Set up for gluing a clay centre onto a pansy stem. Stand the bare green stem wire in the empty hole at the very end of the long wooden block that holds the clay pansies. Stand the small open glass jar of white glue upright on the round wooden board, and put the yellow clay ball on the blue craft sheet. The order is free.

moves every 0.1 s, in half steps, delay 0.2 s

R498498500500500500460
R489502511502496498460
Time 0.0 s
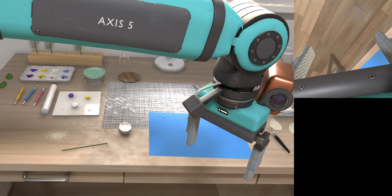C532 R535592349500600500428500569110

R477510530506490497460
R459520556511484495469
R447530581515478494500
R439538598519472494500
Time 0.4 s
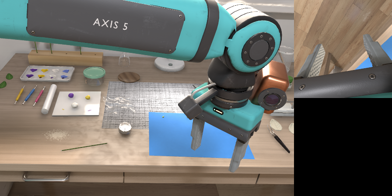C532 R533594352501600502425499566060

R434540603521470492500
R430540603523468493500
R426540604523468493500
R424540606523468493500
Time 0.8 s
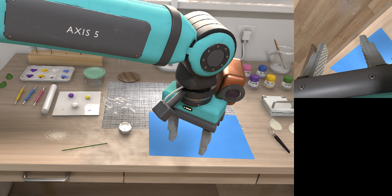C532 R523601369504599513415496552058

R423542610523468493500
R423540608523470493500
R424540604523470493500
R422538600523468493500
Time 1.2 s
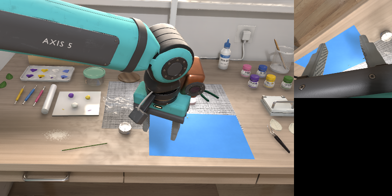C532 R508610391504596528405495531058

R420540602523468493500
R427538596523468493500
R436540589523468493500
R450538571519472494500
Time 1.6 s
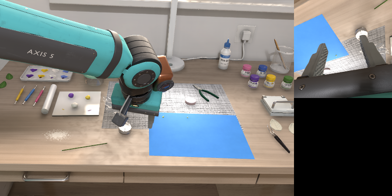C532 R496616407503592540401497514058

R464538554515480496500
R476528534
hold
R496502504
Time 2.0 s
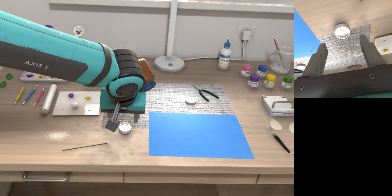C532 R488624419499587549400500498058

hold
hold
hold
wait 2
R498496498
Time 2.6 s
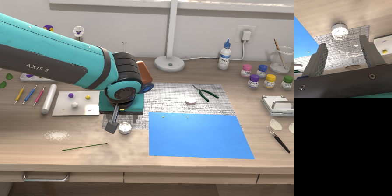C532 R487625420499587550400500498058

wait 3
R502510516
R507526531
R510550537
R507564531
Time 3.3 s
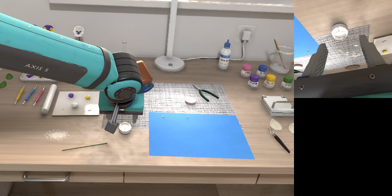C532 R487625421499587550400500498058

R504558519
R501544510
R502522504
R500508502
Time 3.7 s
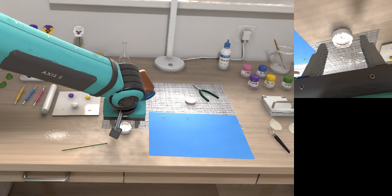C532 R489635427499587550400500498058

hold
R498498500500500500477
hold
hold
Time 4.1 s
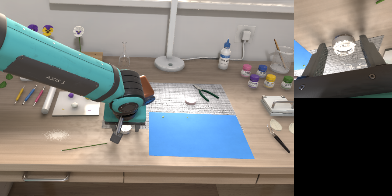C532 R489638427499587550400500498058

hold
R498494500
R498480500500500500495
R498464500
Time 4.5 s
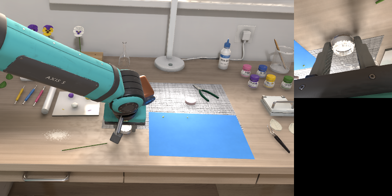C532 R489638427499587550400500498039

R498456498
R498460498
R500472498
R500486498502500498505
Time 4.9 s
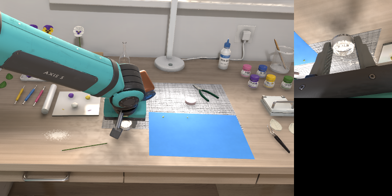C532 R489633427499587550400500498040

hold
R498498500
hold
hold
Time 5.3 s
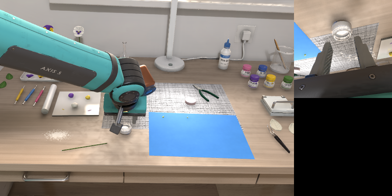C532 R489631427499586550400500498040

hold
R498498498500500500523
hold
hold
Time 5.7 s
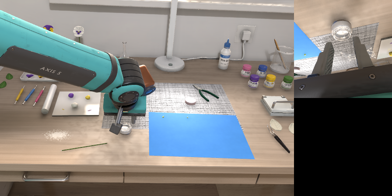C532 R489631427499586550400500498035

hold
R498500500
R496516496
R495532493
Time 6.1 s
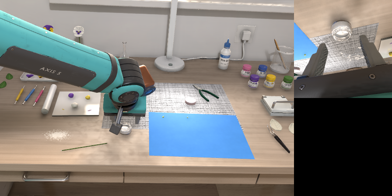C532 R489631427499586550400500498058

R496540496
R498536500
R500522502
R500508502
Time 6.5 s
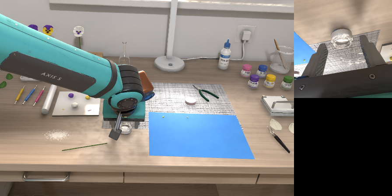C532 R489636427499586550400500498058

hold
R498498500500500500477
hold
hold
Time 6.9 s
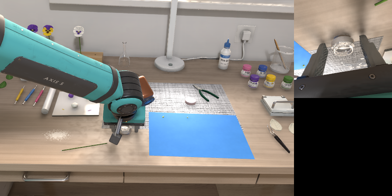C532 R489639427499586550400500498058

hold
R498494498
R498478498500500500495
R498462496
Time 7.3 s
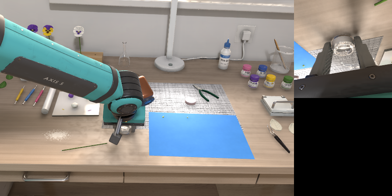C532 R489639427499586550400500498039

R498452496
R500454496
R500468498
hold
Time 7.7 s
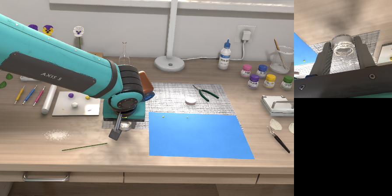C532 R489634427499586550400500498039

hold
hold
hold
hold
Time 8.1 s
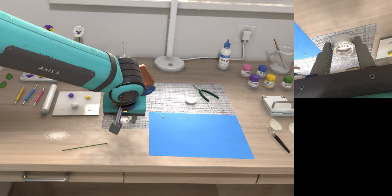C532 R489630427499586550400500498039

hold
hold
hold
hold
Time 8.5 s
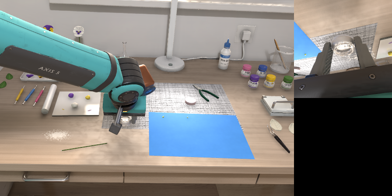C532 R489630427499586550400500498039

R498498520
R499498546
R497500578
R497500600
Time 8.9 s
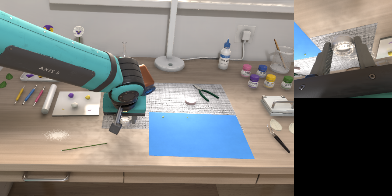C532 R489630427499586550400500498039

R499498615
R502496621
R498496623
R494494624
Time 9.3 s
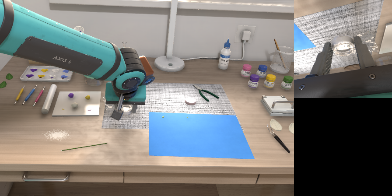C532 R489630444499587550400500498039

R492494622
R494494620
R497494616
R497492616
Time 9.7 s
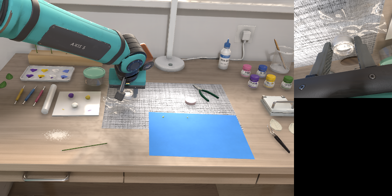C532 R489630466499587550400500498039

R499494617
R498498621
R498504621
R501510613
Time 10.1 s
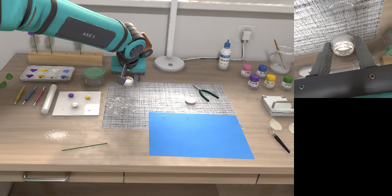C532 R489630488499587550400500498039

R500520593
R500530568
R497532540
R498526518
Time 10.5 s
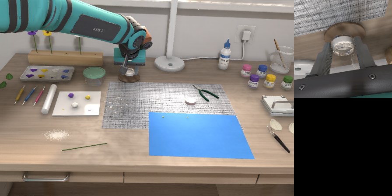C532 R489633510499587550400500498039

R500514502
hold
hold
hold
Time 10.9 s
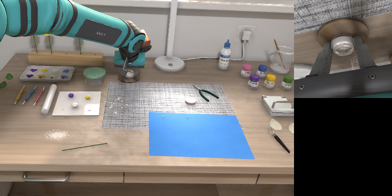C532 R488637514499586550400500498039

hold
hold
hold
hold
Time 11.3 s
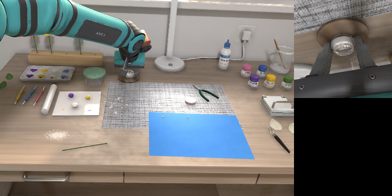C532 R488637514499586550400500498039

hold
R500500498500500500517
hold
hold
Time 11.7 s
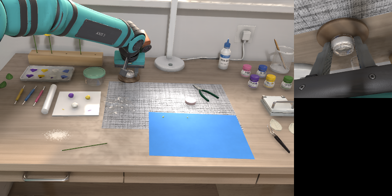C532 R488637514499586550400500498039

hold
R501484494
R499460490
R489438473494494497500
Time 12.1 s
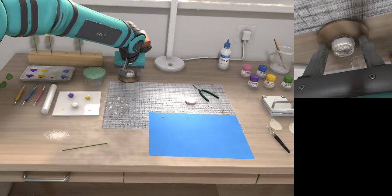C532 R488637514499586550400500498056

R474430449484484496500
R456442427477476493500
R443460415471472493500
R430476406469470490482
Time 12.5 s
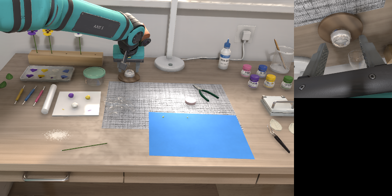C532 R487629510498588547400501494056

R419486400467468490500
R409492395467466490500
R407496395467468492500
R417498400467468492500
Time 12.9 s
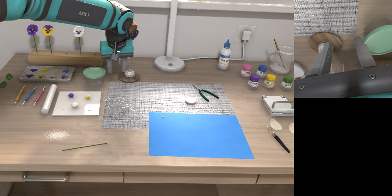C532 R475624494496595530403504476038

R428500411469470492500
R442506427473474493500
R456514443478480496500
R472514459486488496500
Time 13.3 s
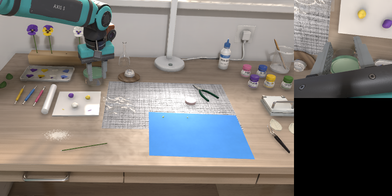C532 R460623477498599511410503456038

R485510476
R493502489498498500500
hold
hold
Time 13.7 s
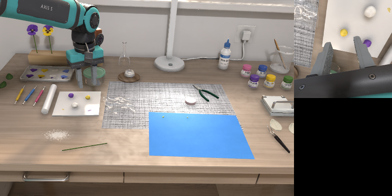C532 R454626469500600501414501448038

R502514498
R502530498
R504548498
R504552498
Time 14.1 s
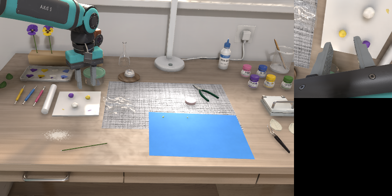C532 R454627469500600500415500448038

R504546496
R502532496500500500500
R500516498
hold
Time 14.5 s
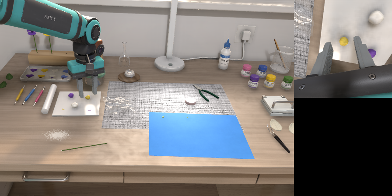C532 R454636469500600500415500448038

hold
R500496498500500500477
hold
hold
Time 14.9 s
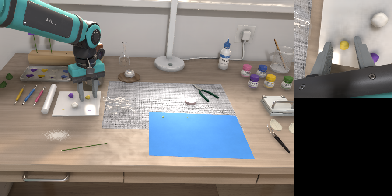C532 R454638469500600500415500448038

R500498498
R500496498
R500484498
R500470498
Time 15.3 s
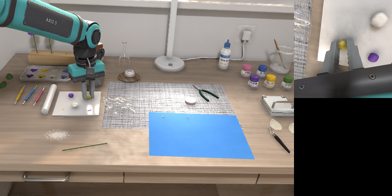C532 R454638469500600500415500448015

R500460498
R498462498
R498474498
hold
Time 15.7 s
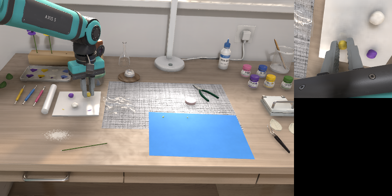C532 R454634469500600500415500448015

hold
hold
hold
hold
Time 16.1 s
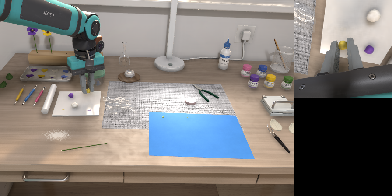C532 R454632469500600500415500448015

R500496496
hold
hold
hold
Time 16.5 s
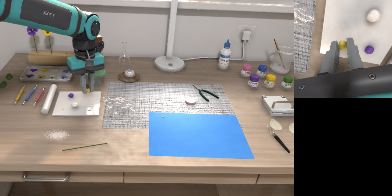C532 R454632469500600500415500448015

R519496488500494500500
R543496477500486500500
R571496460500476500500
R588498450500470500500
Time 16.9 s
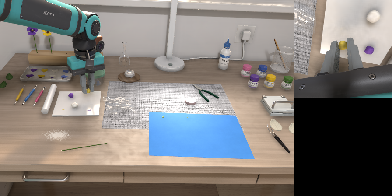C532 R455631468500600500415500447015

R601500445500466500500
R607500446500464500500
R611500448500464500500
R612496450500462498500
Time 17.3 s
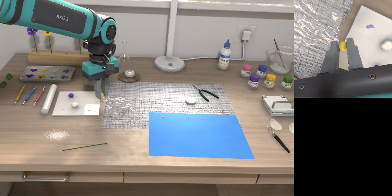C532 R469631460500600500425500434015

R612496450500462498500
R613498448500464498500
R613502446500464500500
R613502446500464500500
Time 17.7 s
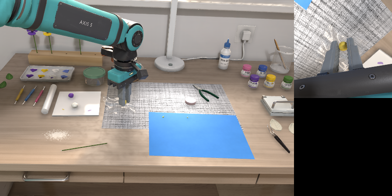C532 R489631451500600500443500418015

R604504449500462498500
R594508454498462498500
R575520462498470498500
R556532470
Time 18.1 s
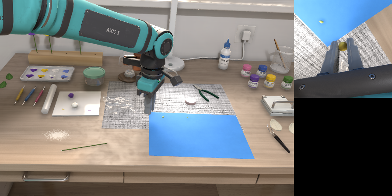C532 R510632442499600501463500407015

R532536482500494500500
R515528492
R502516496
hold
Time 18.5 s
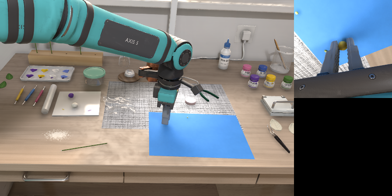C532 R521638436499600500476500403015

R498500498
hold
hold
hold
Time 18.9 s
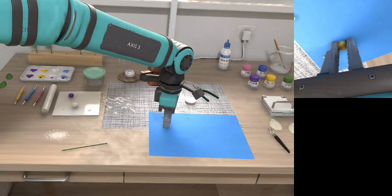C532 R521640436499600500476500403015

hold
R498500502
hold
hold
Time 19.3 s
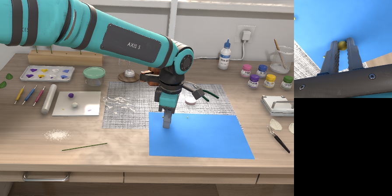C532 R522640436499600500476500403015

hold
hold
R498500500500500500517
hold
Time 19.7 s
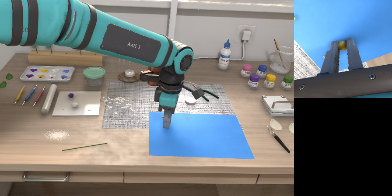C532 R522640436499600500476500403015

hold
hold
hold
R498486500
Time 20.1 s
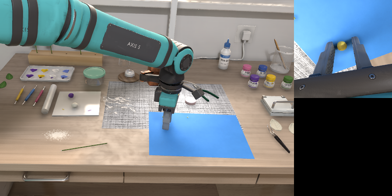C532 R521640436499600500476500403032

R496466500500498498500
R483450492501494492500
R462448480502488484500
R437458469501484476500
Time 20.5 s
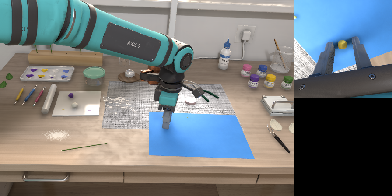C532 R521638436500600500477500403032

R420472463501480470496
R408482459500478468500
R403486451502476468500
R397486446501478470500
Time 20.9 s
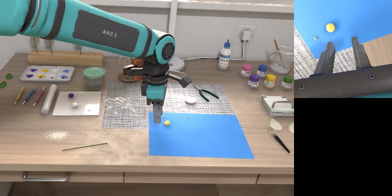C532 R512631432512599501486503401028

R395484446501478470500
R395484448501478470500
R397486450501478470500
R395486452501478470500
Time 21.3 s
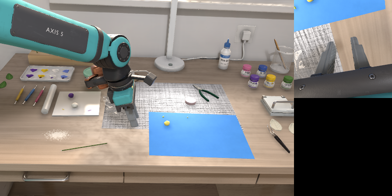C532 R494628423532595505500505400028

R392488456501478470500
R402490459501478470500
R418494463501478472500
R441502469501482476500
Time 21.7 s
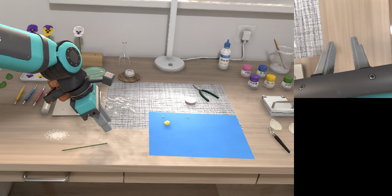C532 R473626414550586512517503402028

R458512477500486482500
R478514485
R489510493500496496500
hold
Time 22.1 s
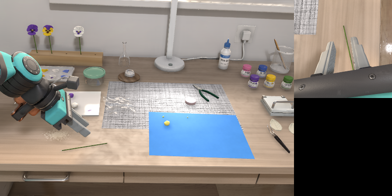C532 R463627409560578518527501404028

hold
hold
hold
hold
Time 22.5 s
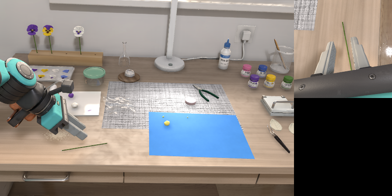C532 R462628408561577519529500404028

R504516496
R510536497
R514550498500498500500
R516550500
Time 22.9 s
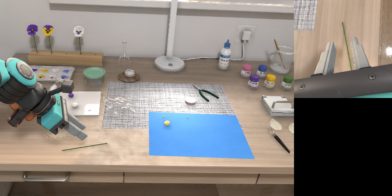C532 R462629408561577519529500404028

R512538501
R508528501
R504514498
hold
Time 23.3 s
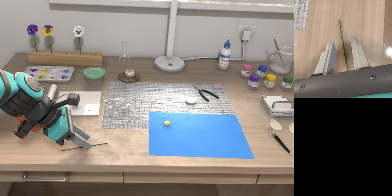C532 R465638408561577519530500405028

R502504498500500500472
hold
hold
hold
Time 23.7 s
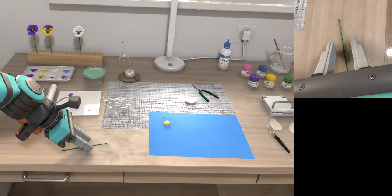C532 R465639408561577519530500405028

hold
hold
R502496500
R500480500
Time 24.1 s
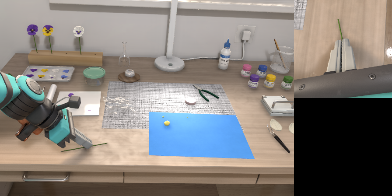C532 R465639408561577519530500405001

R500464500
R498454498
R498464496
R498480498
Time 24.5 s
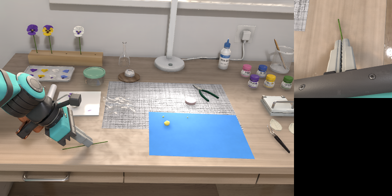C532 R465636408561577519530500405001

hold
hold
hold
R497494512504506504500
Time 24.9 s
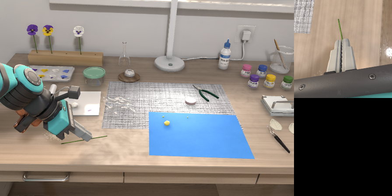C532 R465632408561577519530500405001

R495490528507510511500
R494486552512516519500
R493482566515522524500
R490478573517526528500
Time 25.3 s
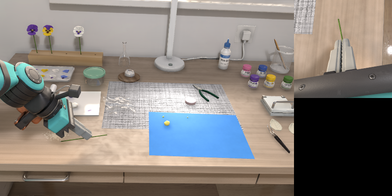C532 R465631411559579519526504403001

R487476577519526528500
R487476579519526528500
R487478581521526529500
R487478581519526528500
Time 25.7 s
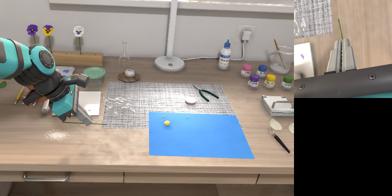C532 R463628423549585519511515402001

R487476579521526529500
R487476581519526530500
R489476583519526530500
R488476585519526528500
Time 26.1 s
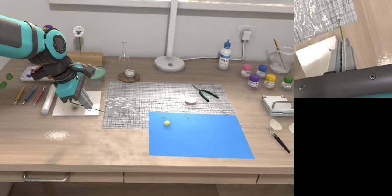C532 R461624438537590522491527404001

R488478585521526529500
R488476585521526529500
R490476585521526529500
R488474587521526529500
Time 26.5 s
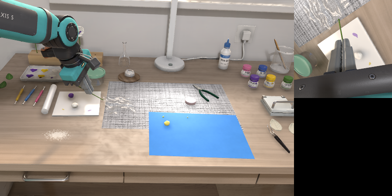C532 R459620453525593527469534411001

R488472587521526529500
R488470587521526529500
R488470585519526528500
R489472581519526530500
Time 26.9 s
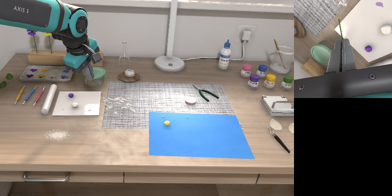C532 R457616469513592536449537423001

R489472579521526531500
R491470579521526529500
R493468584521526529500
R493472582521526529500
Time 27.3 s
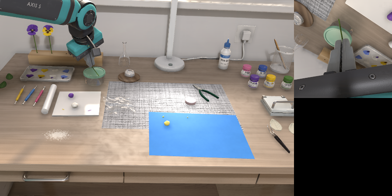C532 R455612485503589545430534437001

R493474582521526529500
R491472579521526529500
R491470581519526528500
R493472582521526529500
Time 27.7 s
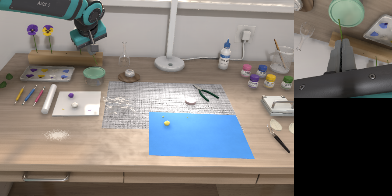C532 R454607500496583556415527454001

R493478582521526529500
R495484578521526529500
R495492576519526528500
R494506574517524526500
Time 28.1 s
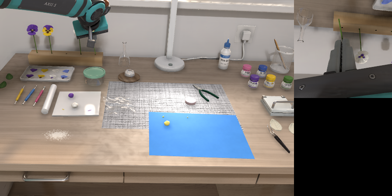C532 R453603515492575566405515472001

R492524574514518520500
R490546569511512511500
R493562564
R494556552
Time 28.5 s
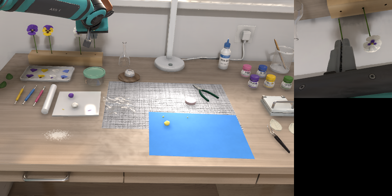C532 R452604529491566574401502487001

R497540540
R497518524
hold
hold
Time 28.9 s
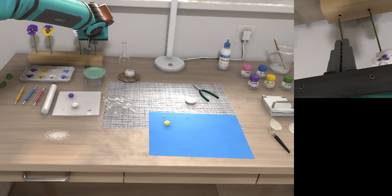C532 R451614540492564576401500489001

hold
hold
hold
hold
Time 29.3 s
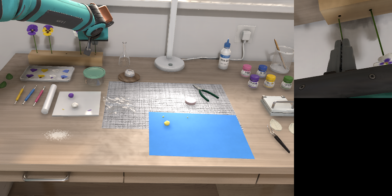C532 R451615541492564576401500489001

R500496496
R502496496
hold
hold
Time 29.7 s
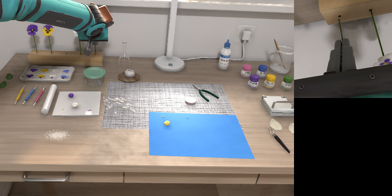C532 R451615541492564576401500489001

hold
R495502506
R492508513
R492508513
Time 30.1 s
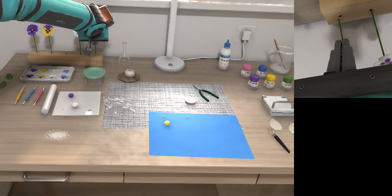C532 R451615541492564576401500489001

hold
hold
hold
hold
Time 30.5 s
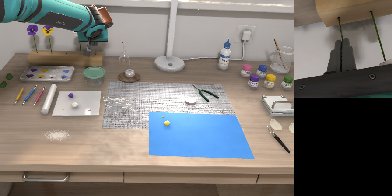C532 R450617543492564576401500489001

R500500498
R500504498
R502510498
R502516498
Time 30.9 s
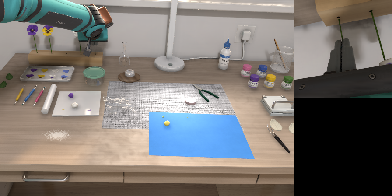C532 R450617543492564576401500489001

R502526498
R502532500
R502530498
R502522498
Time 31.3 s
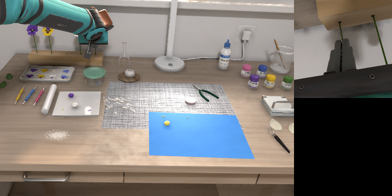C532 R450620544492564576401500489001

R500510496
hold
hold
hold
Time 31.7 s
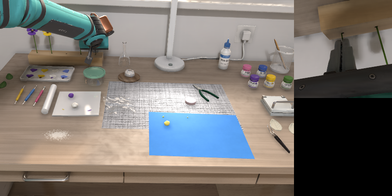C532 R451625544492564576401500489001

R500496498500500500521
hold
hold
hold
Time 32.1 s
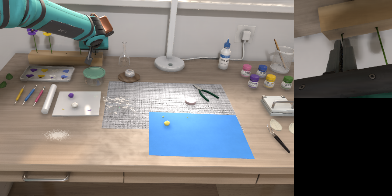C532 R450625544492564576401500489013

R501492488
R501484470
R504468448
R504450432
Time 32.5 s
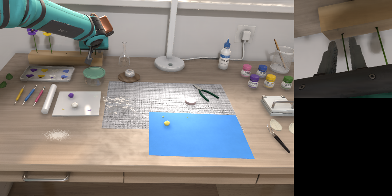C532 R451625543492564576401500489022

R506436426
R508432426
R509438437
R508450449
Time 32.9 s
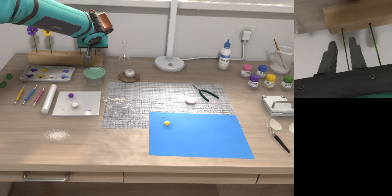C532 R451618533492564577401500489022

R506464466
hold
R501490492
hold
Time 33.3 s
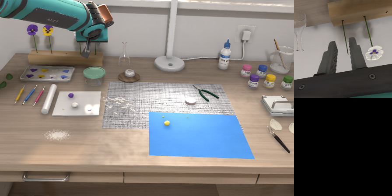C532 R452609523492564576401500489022

hold
hold
R500498498
hold
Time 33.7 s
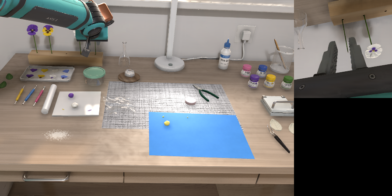C532 R453608523492564576401500489022

hold
hold
hold
hold
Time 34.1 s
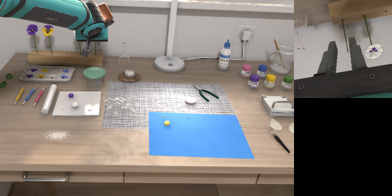C532 R453608523492564576401500489022

hold
hold
hold
hold
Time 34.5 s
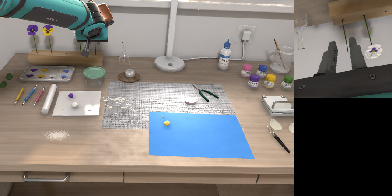C532 R453608523492564576401500489022

done
